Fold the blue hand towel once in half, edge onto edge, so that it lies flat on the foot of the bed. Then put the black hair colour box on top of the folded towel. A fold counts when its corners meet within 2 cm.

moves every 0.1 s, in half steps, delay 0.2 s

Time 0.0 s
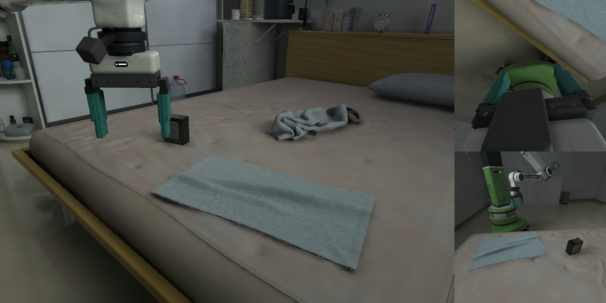C523 R461542367500600500600500505094e380479386

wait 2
R502502504
R506508511500498500500e501510482
R511512518501498499500e500516465
R514516523501496499500e501520455
R514520532501496499500e505524450
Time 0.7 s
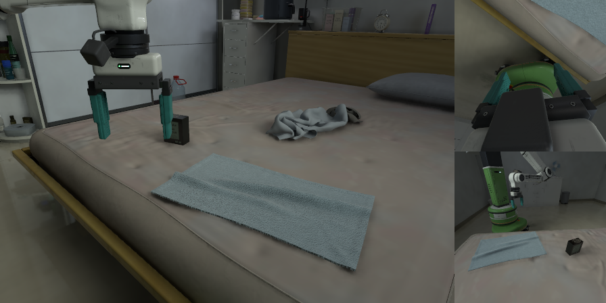C523 R462543369500600500600500505094e380479385

R515524540501496499500e508530440
R514526547501494499500e514532434
R512526555503492500500e521534430
R508528559503492500500e528536428
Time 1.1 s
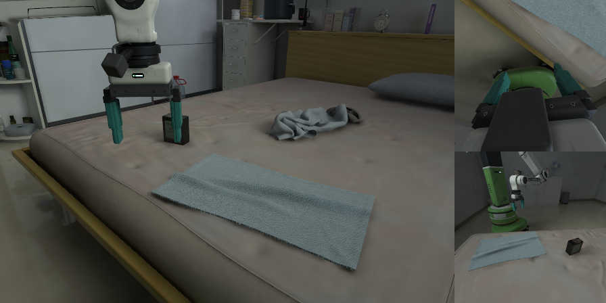C523 R465548376501600501600499508094e381485374

R502528564501492499500e534536430
R495528568501492499500e539534433
R488526567501492499500e545532438
R483526566501492499500e548530447
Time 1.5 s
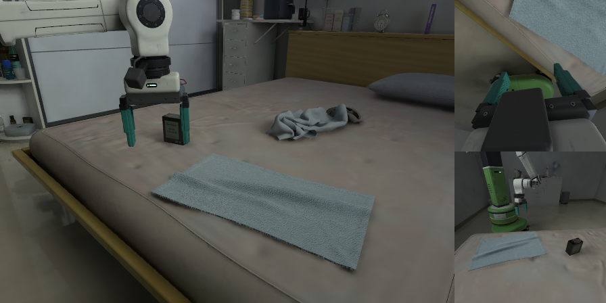C523 R467554389502600502599498514094e387492359

R479524562500494497500e550528457
R474520558500494497500e549526464
R471518552501494499500e548522471
R471516547500494500500e544518478
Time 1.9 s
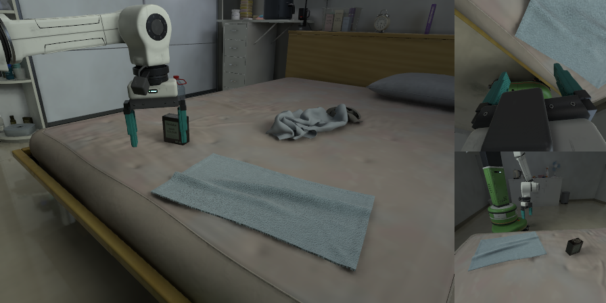C523 R463560403503600501598496519094e397499348

R472514540499494499500e539514487
R477512531e531512490
R483508522501498499500e522510493
R487504515501498499500e514506494
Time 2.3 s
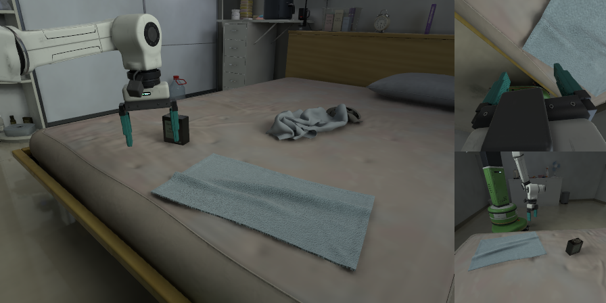C523 R457563413504600501597495523094e407503343

R493502507
hold
hold
hold
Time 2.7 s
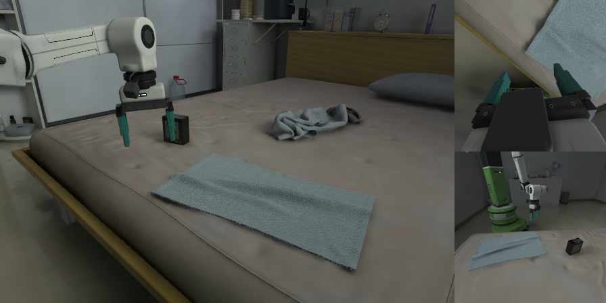C523 R455564415505600501597495524094e410504342

R500506500e500506500
R500520500e500520500
R500534500e500536500
R500546500e500544500
R500552500e500544500
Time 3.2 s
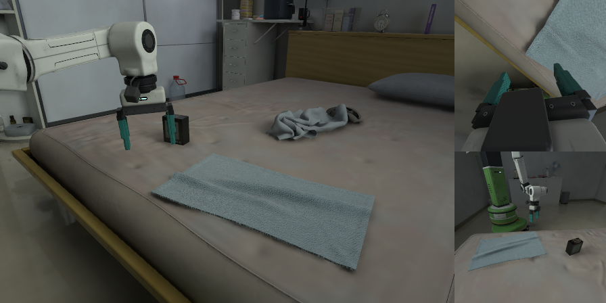C523 R455567415505600501597495524094e410506342

R500550500e501542499
R500544500e500542500
R500542500e500542500
R500542500e500542500
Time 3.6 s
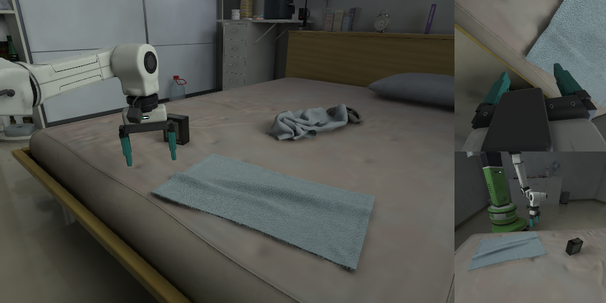C523 R455578415505600501597495524094e410515342

R500538500e500542500
R500540500e500542500
R500536500e500542500
R500524500e500538500
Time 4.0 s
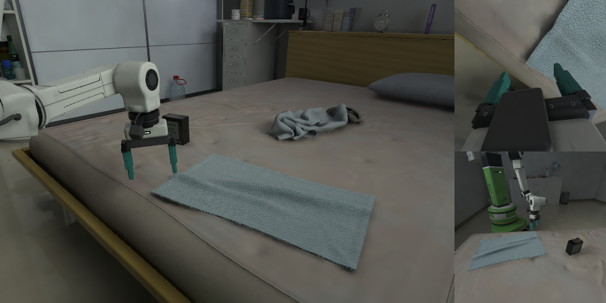C523 R455587415505600501597495524094e410524342

hold
hold
hold
hold
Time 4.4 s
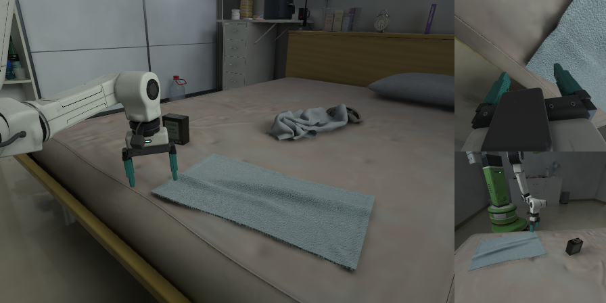C523 R455591415505600501597495524094e410532342

hold
R500502500500500500460
R500506500500500500460
R500508500500500500460
R499510499
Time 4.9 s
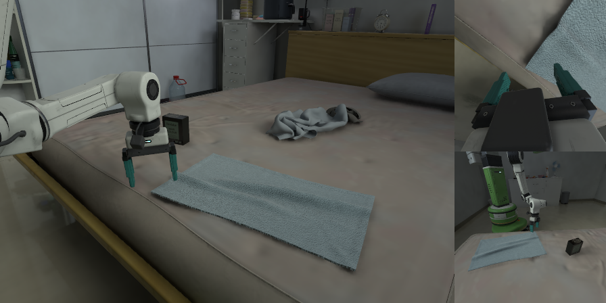C523 R455591415505600501597495524094e410531342

R499510499
R500510500500500500460
R500510500500500500460
R500510500500500500462
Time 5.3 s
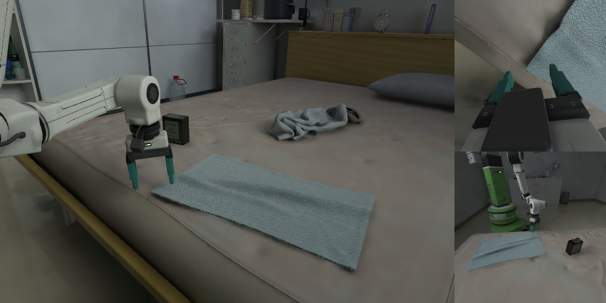C523 R454593415505600501597495524073e410531342

R500510500
R500510500
R500510500
R500508500
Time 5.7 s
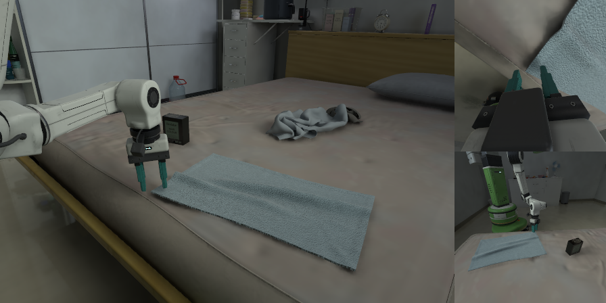C523 R454596415505600501597495524037e411532342

R501508499
R501508499
R500510500
R499510501
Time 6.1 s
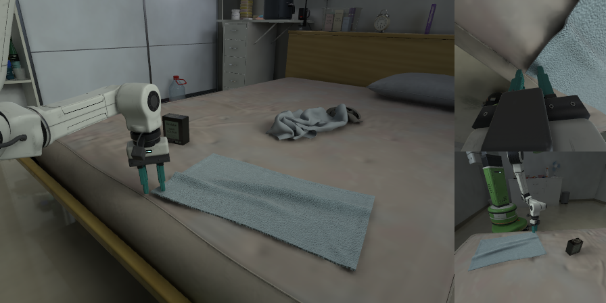C523 R455598415505600501597495524030e411532342

R500510500
R500500500
hold
hold
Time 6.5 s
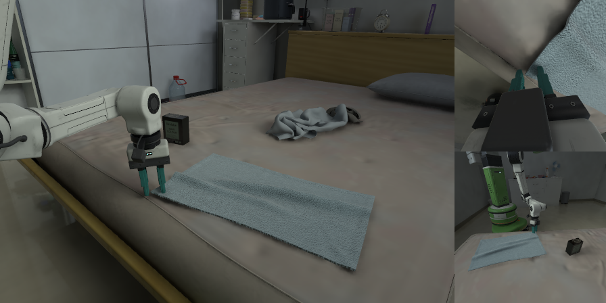C523 R455599415506600501597494524030e411532341

R500500500
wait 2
R499502501
R500504500500500500490
R504504501
R506502503500500500480
R509502502
R510502504500500500490
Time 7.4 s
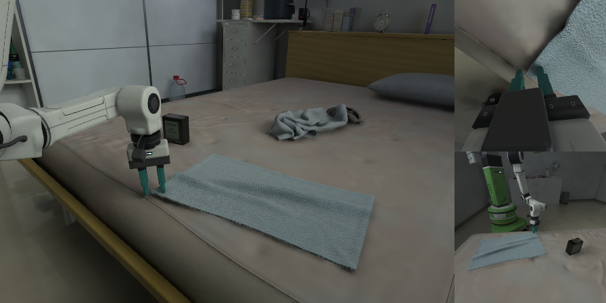C523 R455599415505600501597494524030e411532342

R509502502500500503490
R504502501500500503494
R503502500500500500495
R503502500500500500491
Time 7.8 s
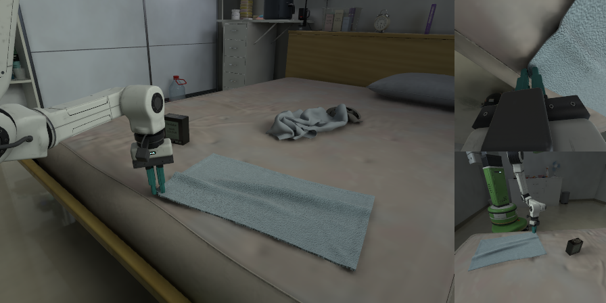C523 R457599416505600501597495524011e413532342

R500504500499500501494
R497504500
R497504500500500500495
hold
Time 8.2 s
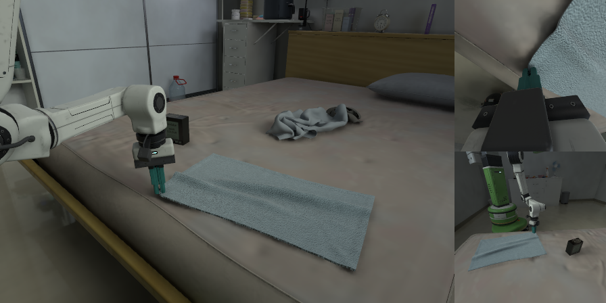C523 R458599416505600501597495524005e413533343

hold
hold
R505480507500490503500
R514456518500480503500
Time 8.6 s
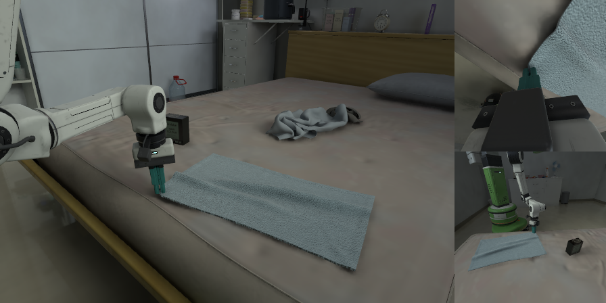C523 R458599416506600501597494524004e413532343

R524438527499472501500
R528434531499468501500
R530440535499466501500
R529452537499464501500
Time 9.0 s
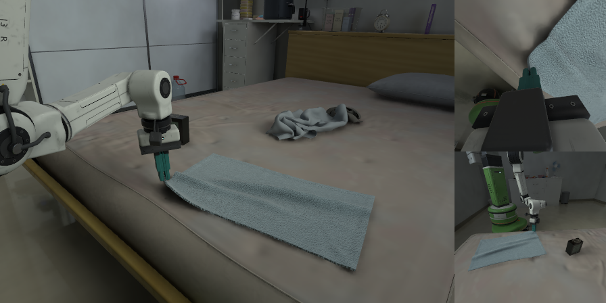C523 R461589420505600502592495539004e418534345

R527462538497464500500
R527468538499464501500
R524472538499464501500
R524474538499464501500
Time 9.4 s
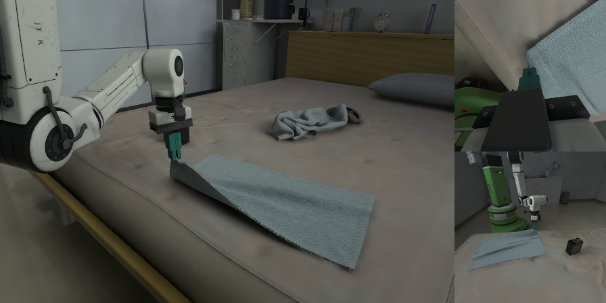C523 R467579428504600501579496561004e429537352

R524478538499464501500
R524482538499464501500
R523490540501466501500
R522496541501466501500
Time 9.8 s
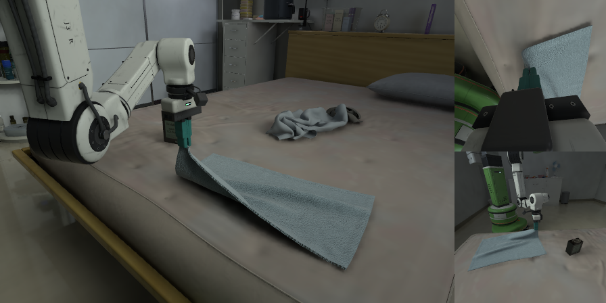C523 R473574436502600501560498580003e440537359

R522504541500464500500
R520508543499464501500
R519512542499464501500
R519512542500464500500
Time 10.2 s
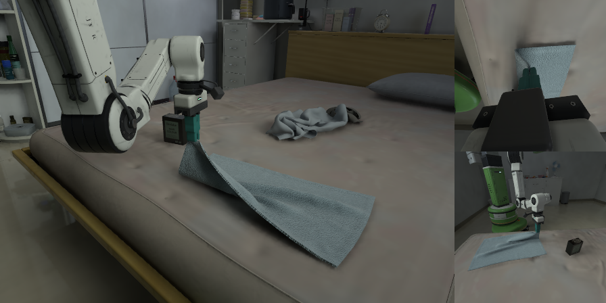C523 R477574445501600501537499593003e449536366

R519514542500464500500e542488528
R520516543500464500500
R522524547499466501500
R518534552500466503500
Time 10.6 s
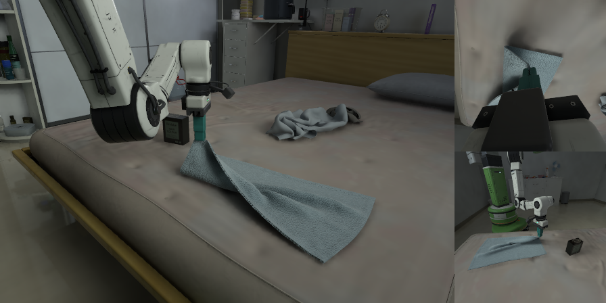C523 R482577454501600500511500599003e458534373

R520548556501466501500
R518556557500468500500
R515552549500476500500
R510540536503482500500
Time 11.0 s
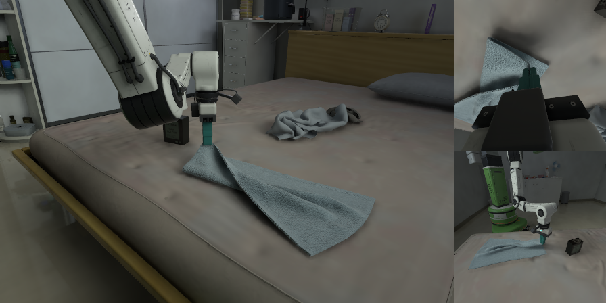C523 R486586465500600499486501599003e467530382

R504522520503490500500
hold
hold
hold
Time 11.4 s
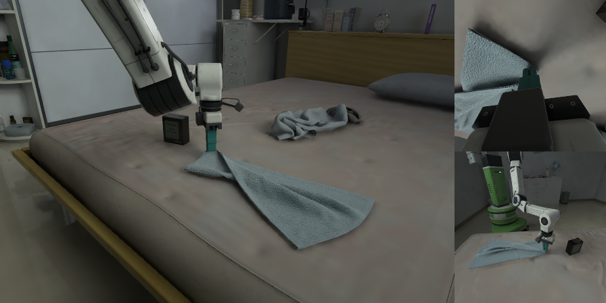C523 R488593472500600499475501597003e471525389

R502508507
R503516511
R503516514
R502514513501500499515
hold
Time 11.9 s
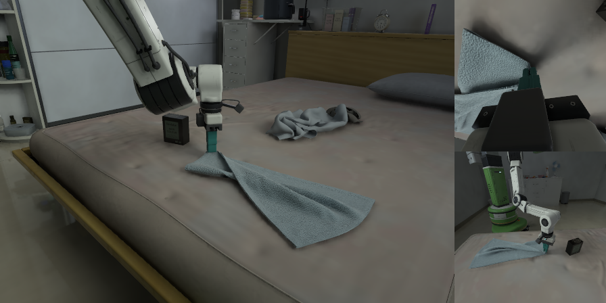C523 R488595473500600499475501597003e471525391

R500502503
R499500501501500501500
R500500500
hold
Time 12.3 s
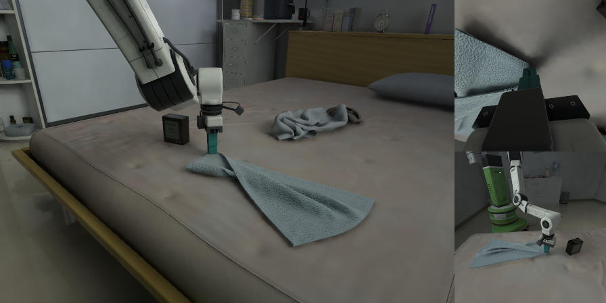C523 R488597475501600500476501597003e471524393

hold
hold
R500500503
R496500513
R494498524
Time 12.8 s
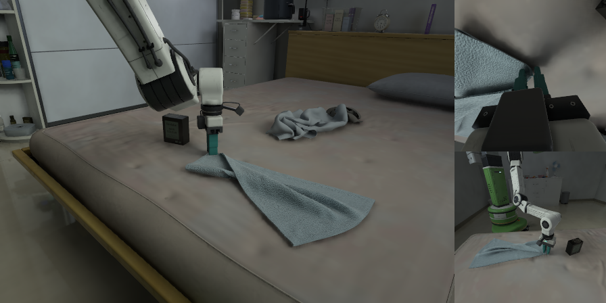C523 R488597475500600500476500597018e471524393

R492498530
R493494529500500500507
R495470514
R503442497500502500512
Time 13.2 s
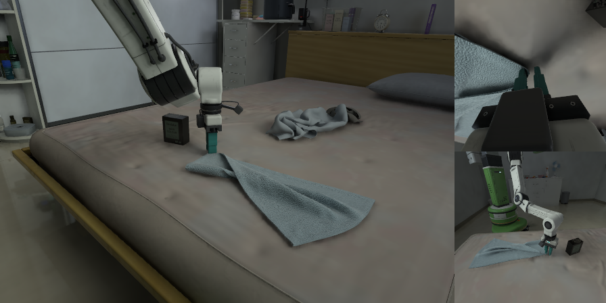C523 R487597479500600500475500597018e472521397

R514432467500506500500
R525438439500510500500
R536460416500512500500
R541480405500514500500
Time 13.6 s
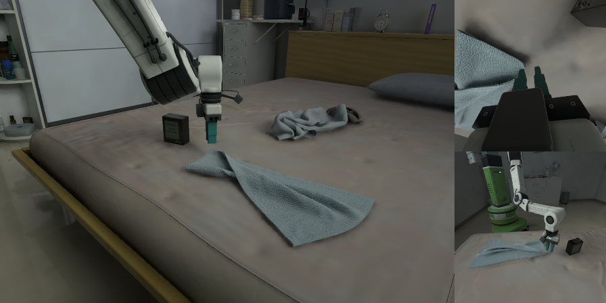C523 R488587478500600500477500597024e472522395

R541490399500514500500
R541492399500514500500
R541492399500516500500
R541492399500516500500
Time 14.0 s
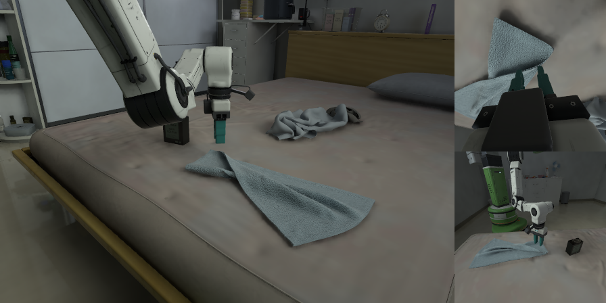C523 R496581459500600501487499599030e468530379

R542492397500514500500
R542494397500514500500
R542496397500516500500
R543500399500516500500
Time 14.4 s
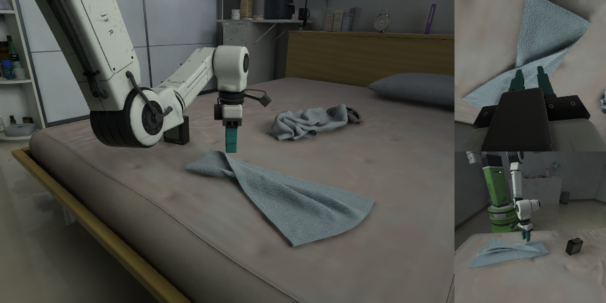C523 R504579438500600502498498600030e459535367

R545502400499516499500
R545504400500518500500
R543506402500518500500
R545508403500518500500
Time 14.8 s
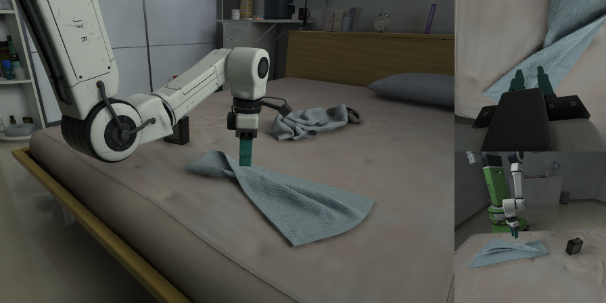C523 R514578417501600503509497600030e451537361

R545510403500518500500
R548510403501516499500
R545518406501514499500
R542530409500514500500
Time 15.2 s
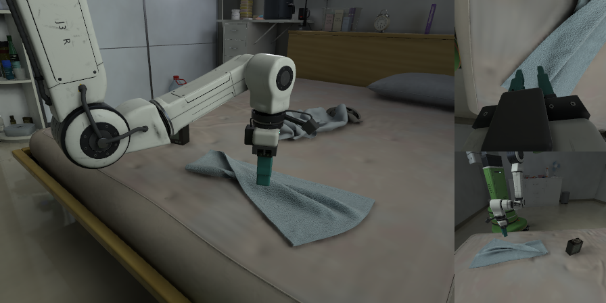C523 R523580396501600504523496597030e448537358

R539544416500510500500
R533552428500506500500
R526550445
R518540462
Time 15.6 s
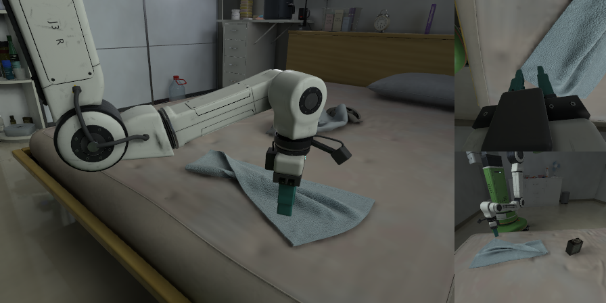C523 R532586377501600505532495595030e449537356

R509524481
R503508494
hold
hold
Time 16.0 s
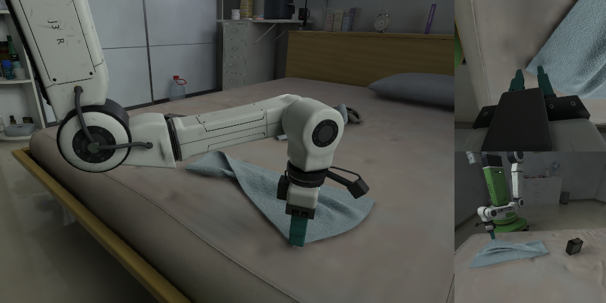C523 R536595368501600505533495594030e452537356

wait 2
R499502501500504500500
R497506503500508500500
R496508502500510500500
R496508502501510499500
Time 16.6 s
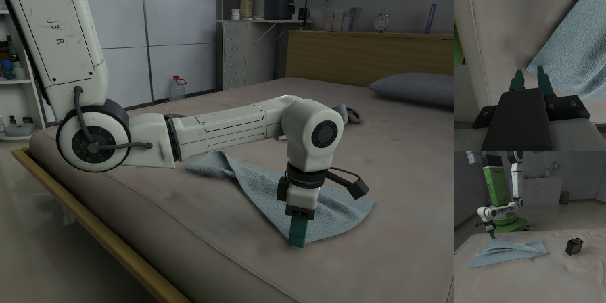C523 R536595368501600505534495594030e451537356

R496508502501510499500
R497508503500510500500
R499508501
R499508501
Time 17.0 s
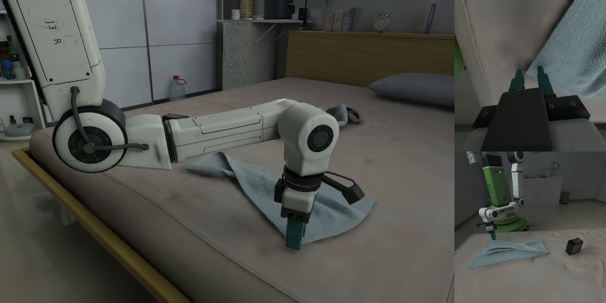C523 R535597368502600505541494591030e450537356

R500508500
R500508500
R500500500
hold
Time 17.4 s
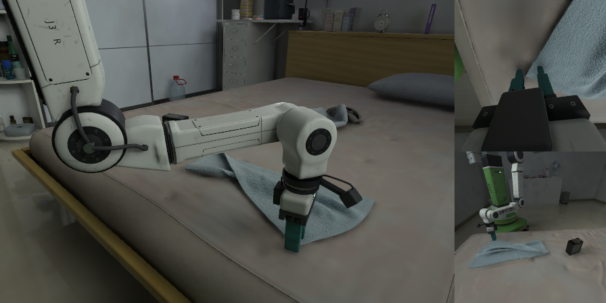C523 R535599369502600505543495590030e450537356

hold
R500500500
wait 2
R500502500
R500504500500500500490
R500504503
R502502507500500500480
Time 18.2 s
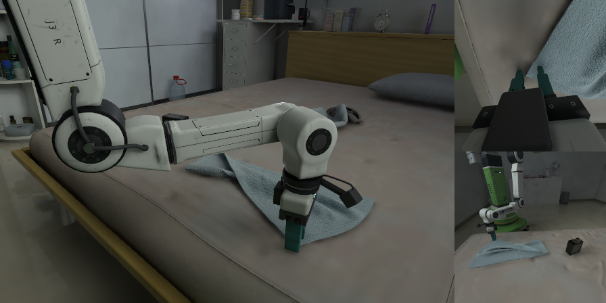C523 R535599369502600505543495590030e450537356

R503502508
R505502510500500500490
R503502508500500500490
R500502506499500501493
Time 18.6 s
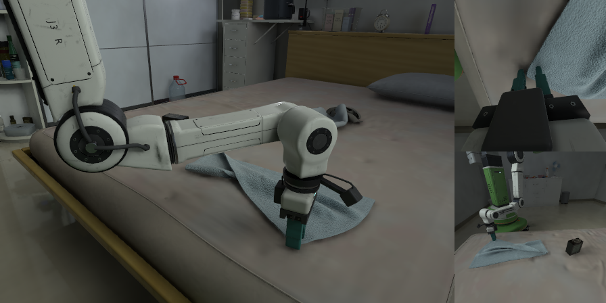C523 R536599370503600505543494590019e450537356

R500502503499500501495
R500504503500500500495
hold
hold
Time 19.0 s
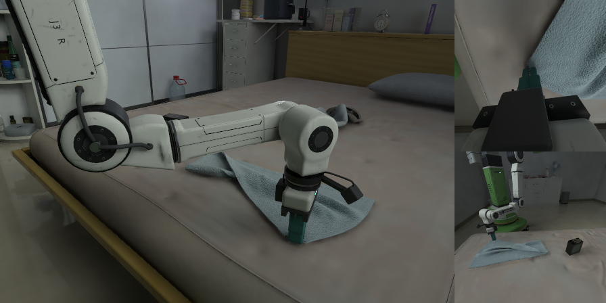C523 R536598371502600505543495590004e451537356

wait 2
R506478508501506499500
R515450516503512497500
R531426525505518494500
R540416534508524494500
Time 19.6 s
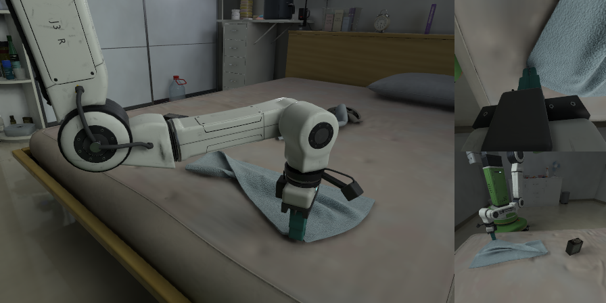C523 R537595372504600506545493589004e451537356

R550418540510530492500
R556430545511532491500
R559448545511532491500
R560462544511532491500
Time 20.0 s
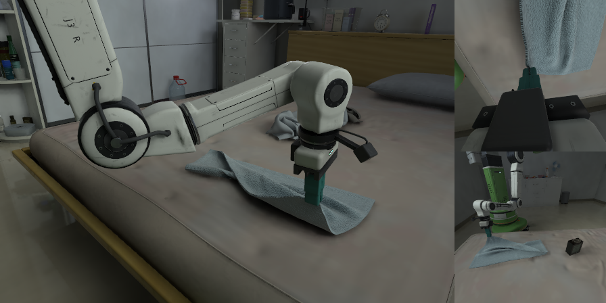C523 R546579380510599510561486578004e457536357

R560480544509534490500
R563492544511534488500
R563508544511534488500
R564520542512534490500
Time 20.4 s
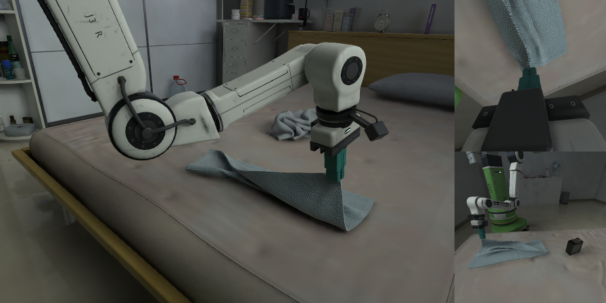C523 R559572389520597513576476560003e467534360

R567536542511532491500
R570550542509532490500
R567564539509528490500
R560568535508522491500e543478518
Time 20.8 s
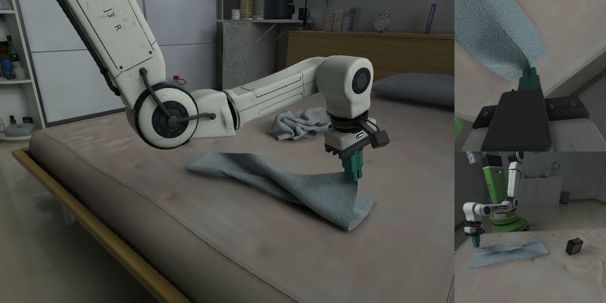C523 R574578398530594515586466537003e475531363

R545560525505514494500
R532548515504510496500
R516528509
hold
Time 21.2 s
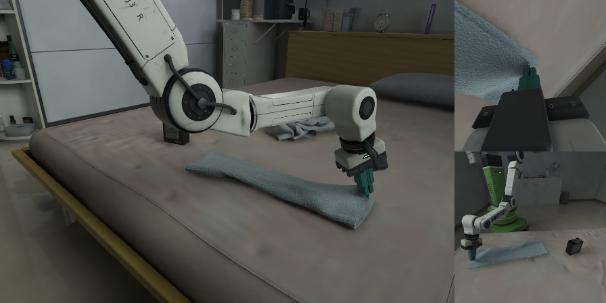C523 R585591405537592514589461523003e484527368

hold
hold
R501500499
R513506506499500499500
R522512512499500499515
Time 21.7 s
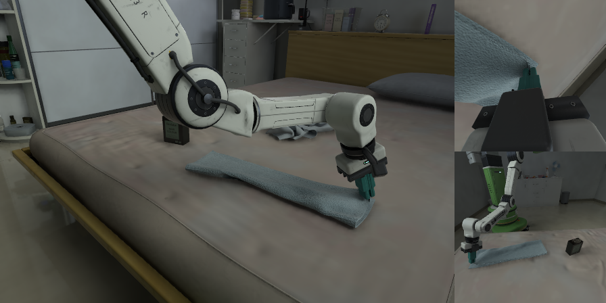C523 R586593406538591514589460521003e486525369

R517508510
hold
hold
hold
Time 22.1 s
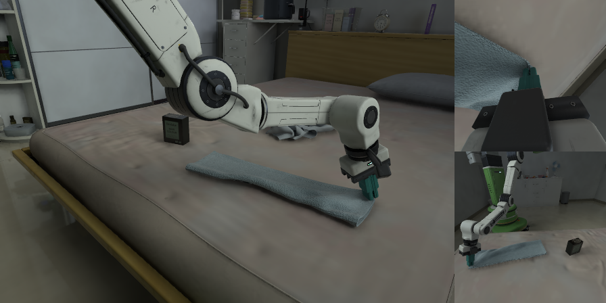C523 R590595408538591514589460521003e490523371

hold
R503500500
R514500502
R526500507
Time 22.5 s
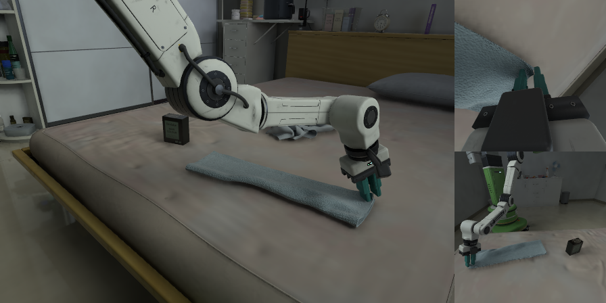C523 R590595408538591514589459521018e490523371

R533500508
R532494510500500500507
R520468508
R502440507500498500521
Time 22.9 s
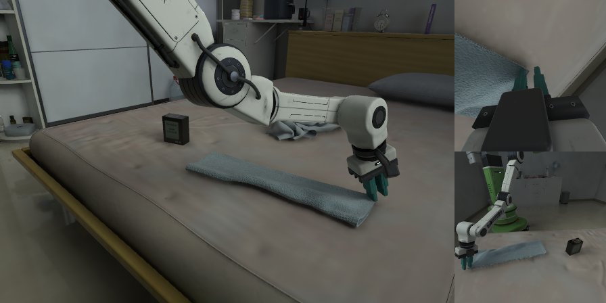C523 R595595409538591514589460521018e495519373

R476424511500496503500
R456420522499492504527
R434430531499490507500
R417444538500488508523
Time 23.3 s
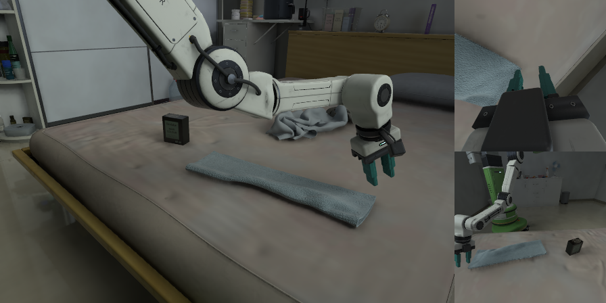C523 R594582411537592514589460523040e494519373

R411452541500486508500
R410454542500486508518
R409456544499486510500
R407460545499486510510
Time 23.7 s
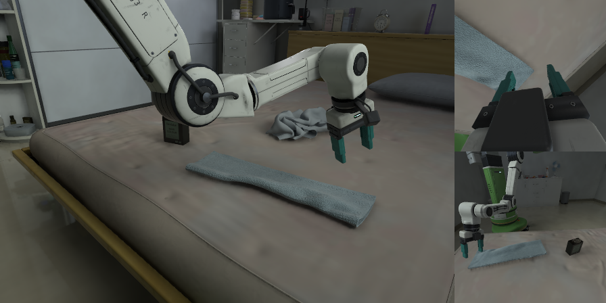C523 R577570419531593518588465531072e484525372

R408468551499484510500
R406476555499484510500
R408486560498484511500
R410492564498482511500e485504508
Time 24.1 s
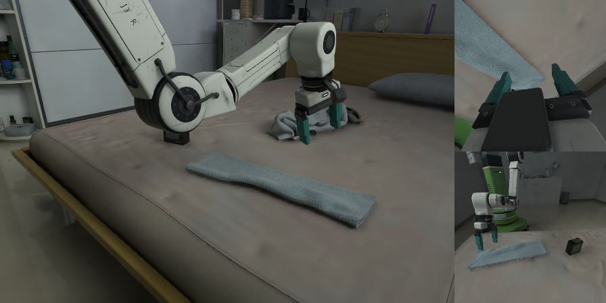C523 R557562429523595520586470541086e477529373

R410498567501480511500
R411500565501482511500
R411500568501482511500
R413500566499482510500
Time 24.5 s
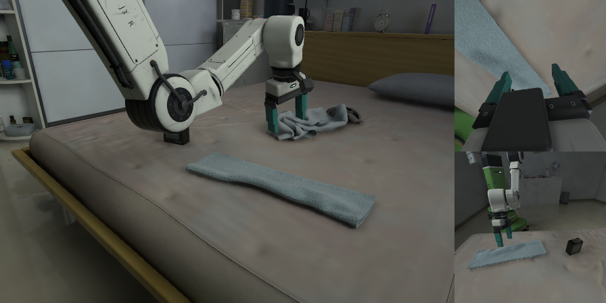C523 R538560443513597522582477552086e473530374

R413500566499482510500
R413500566499480513500
R414498565501482511500
R412498564499482510500
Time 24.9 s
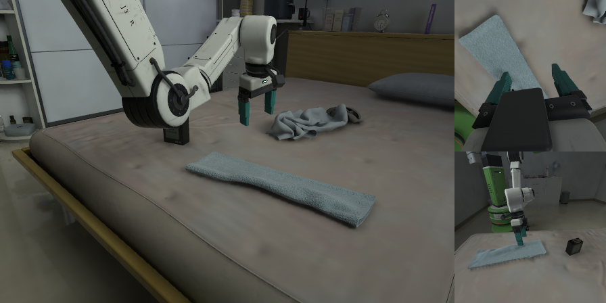C523 R519561457503597522576483563086e470530379

R411500565499482510500
R414498565501482511500
R414498565501482511500
R412498564501482511500
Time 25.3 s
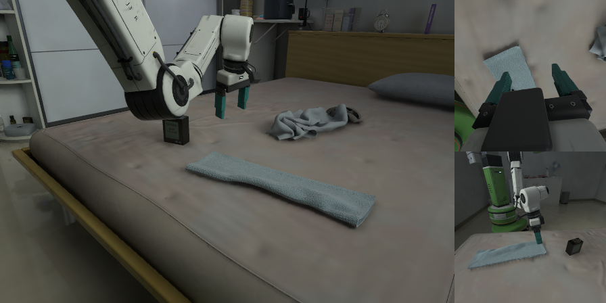C523 R501560471493597521568489572086e469528385

R412500564501480511500
R414500565501480511500
R414502565501480511500e501472547
R412506564501480511500
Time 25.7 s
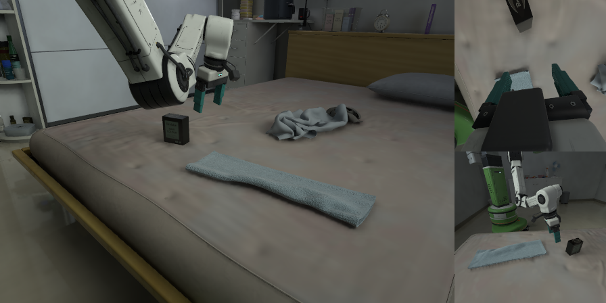C523 R482561485482596519558495581086e468524394

R419514559499482510500
R425524553500484508500
R448532539500492506500
R470536524500496503500
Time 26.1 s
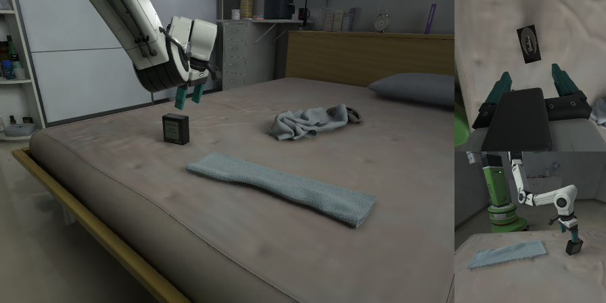C523 R464563499472595515546499589086e467518405

R488524510
hold
hold
hold
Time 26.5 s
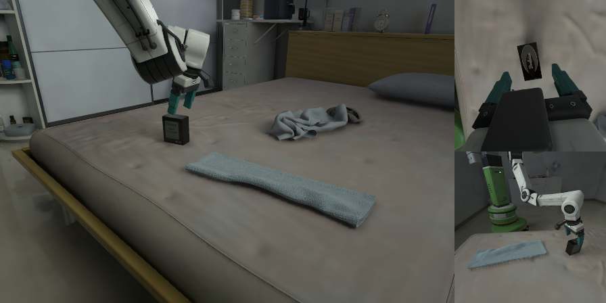C523 R458569503470594514543500590086e464514410

R490518505501498501500
R479540511501496501491
R476556511
R482560511501500501486
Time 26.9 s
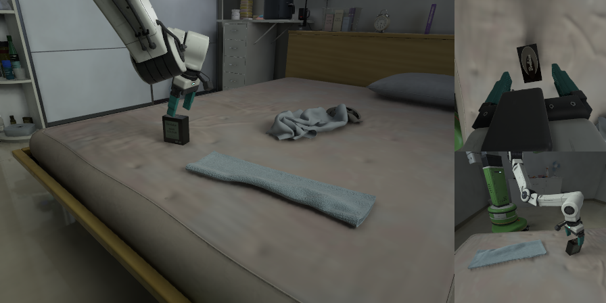C523 R457572504469594514542500591086e464514410

R488556508
R492542503
R496522502
hold
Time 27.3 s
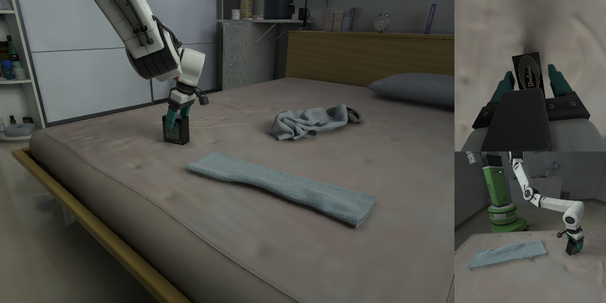C523 R453584506468594514542500591072e461512414

hold
R500500500500500500466
hold
R500498500
hold
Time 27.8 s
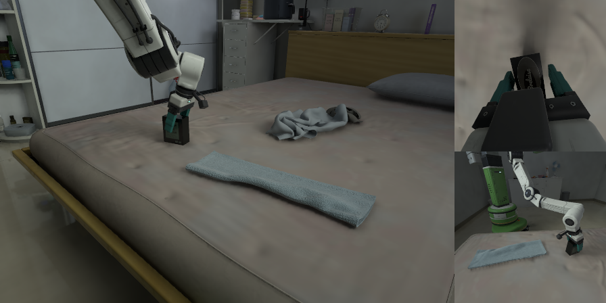C523 R453586506468594515542500591072e460512415

hold
hold
hold
hold
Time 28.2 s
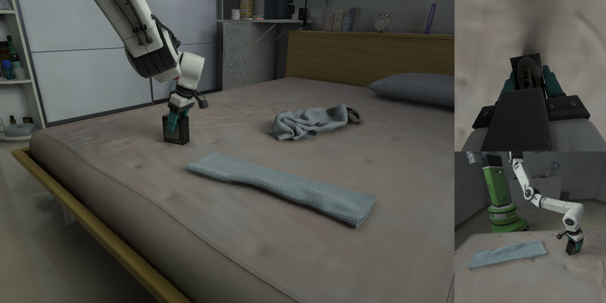C523 R453586506468594515542500591049e460512415

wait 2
R500468494
R504438487
R521422474
R539426457
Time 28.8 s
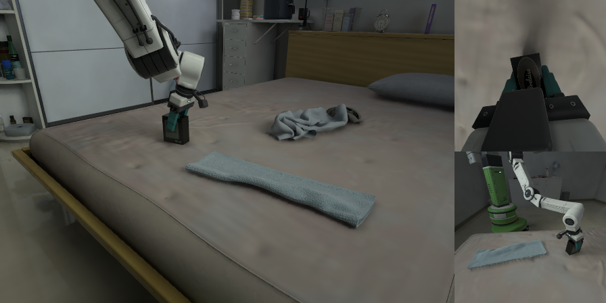C523 R453583506468594515542500591048e461513414

R558448442
R572474433
R582490428
R583496427
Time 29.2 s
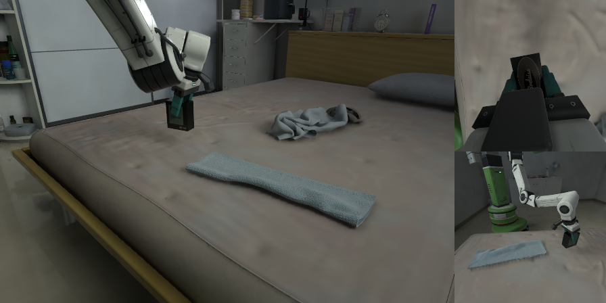C523 R460569497469594515542499591048e465519404

R583498427
R582500428
R582500428
R580500427
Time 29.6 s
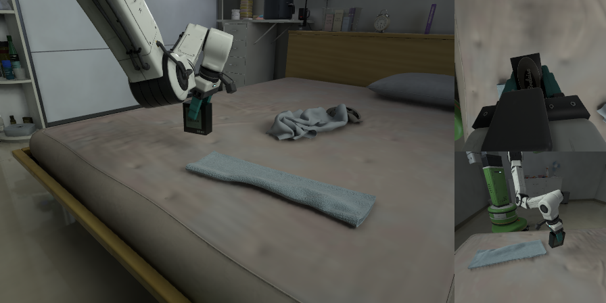C523 R477568482468594515542499591048e468524393

R580498427
R580498427e521508465
R580498427
R579500425
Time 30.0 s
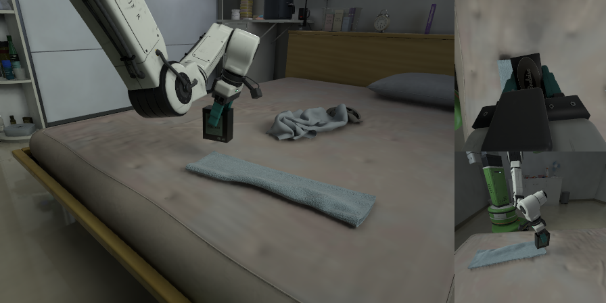C523 R494568466468594515542500591048e471527385

R577498427
R580498427
R580500427
R579506428
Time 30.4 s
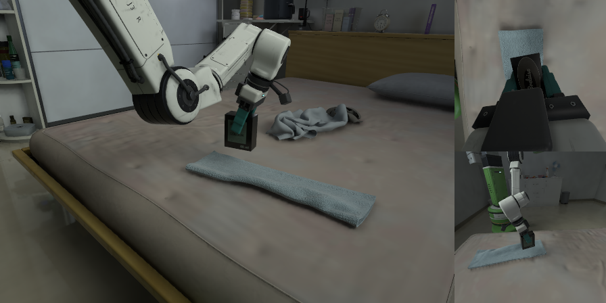C523 R511568451468594515542500591048e475528379

R568528437
R556548448
R537554466
R520546481
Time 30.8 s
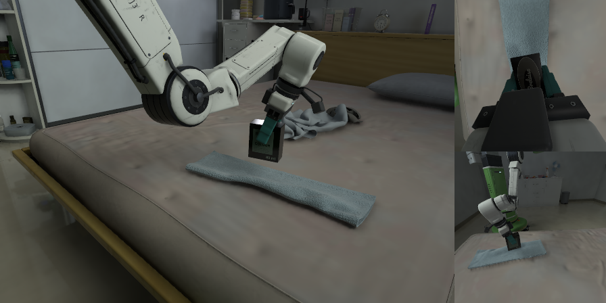C523 R527570436468594515542500591048e480527375

R507528493500500497500
hold
hold
R500498500
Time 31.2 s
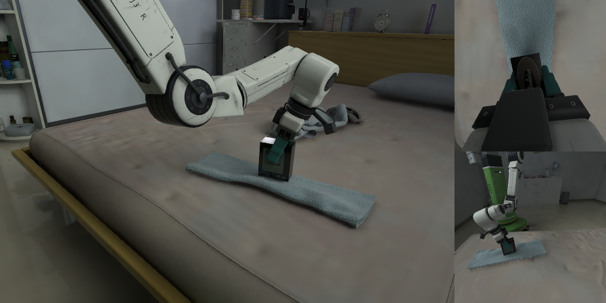C523 R532580431468594515542500591048e481527373

hold
R500504500
R500508500
R500510500
R500510500
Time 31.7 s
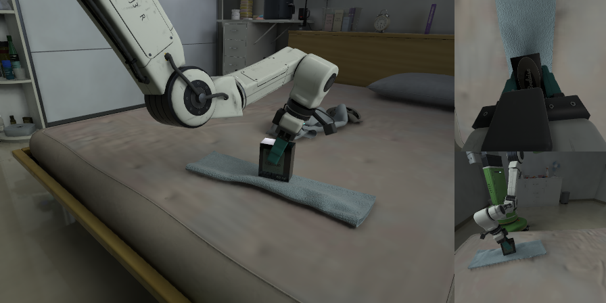C523 R533580431469594515542500591048e481527373

R500510500
R500510500
R500510500
R500510500
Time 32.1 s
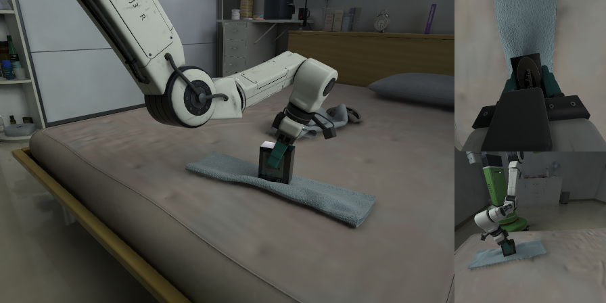C523 R533583431469594515542500591048e481527373

R500498500
hold
hold
hold
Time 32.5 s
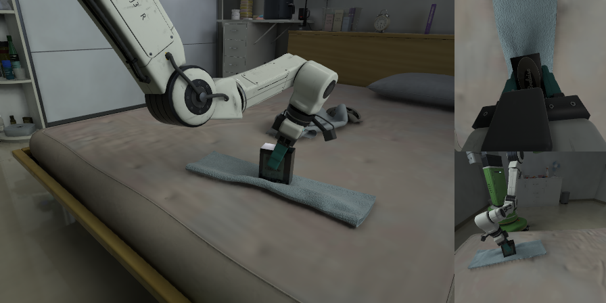C523 R533583431469594515542500591048e481527373

hold
hold
R500500500500500500525
hold
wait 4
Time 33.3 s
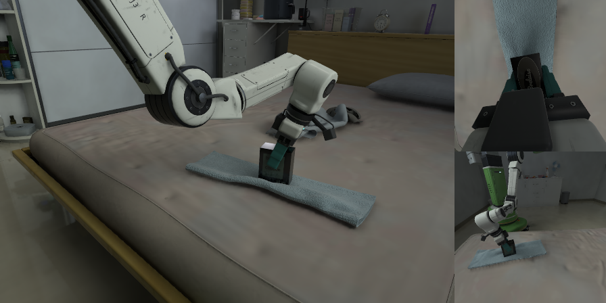C523 R533583431469594515542500591051e481527373

hold
hold
R500494500500500500522
R500478500
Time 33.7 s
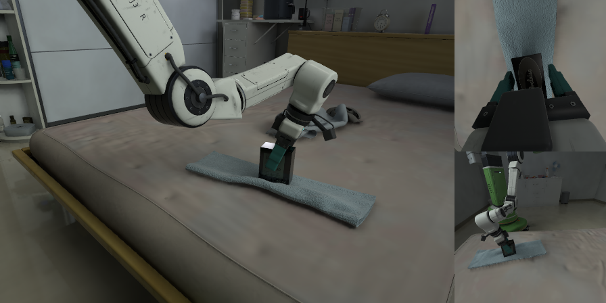C523 R533584431469594515542500591073e481527373

R500458500
R500436500
R500426500
R501432501e519494491
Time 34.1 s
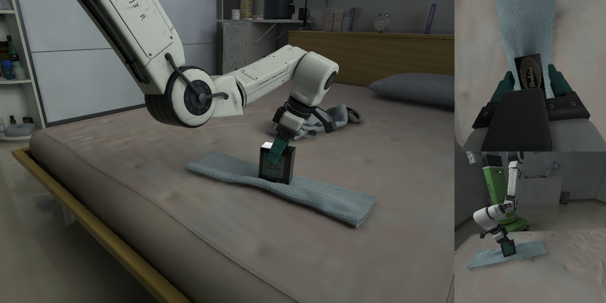C523 R533577431469594515542500591077e481527373

R501444501e537490466
R500450500e547484451
R499452499e546480453
R499454499e542480460
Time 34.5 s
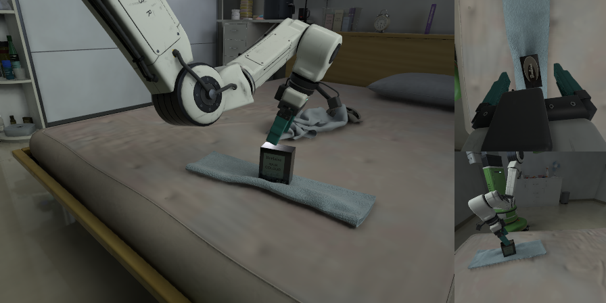C523 R533564431469594515542499591094e485526370

R499466499e531484472
hold
hold
hold
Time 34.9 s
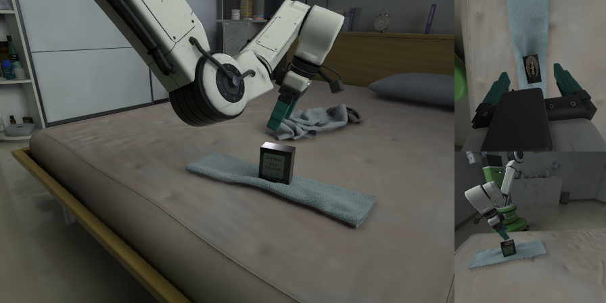C523 R533555431469594515542500591094e493522362

hold
hold
hold
hold
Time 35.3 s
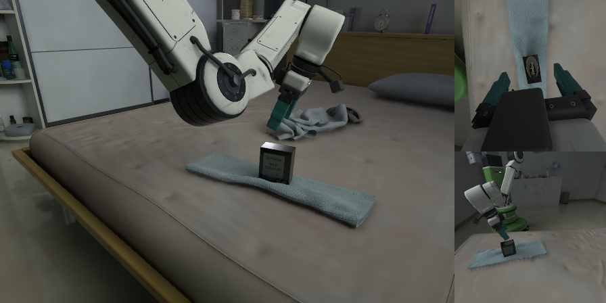C523 R533556431469594515542500591094e494522362

hold
hold
hold
hold
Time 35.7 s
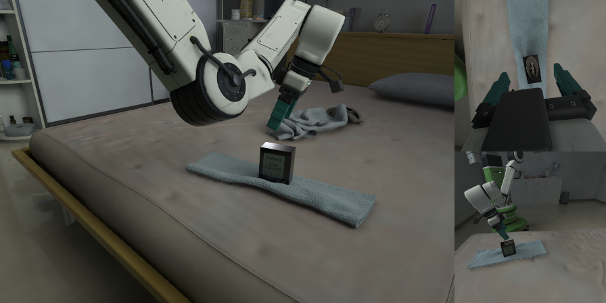C523 R533556431469594515542500591094e494522362

done
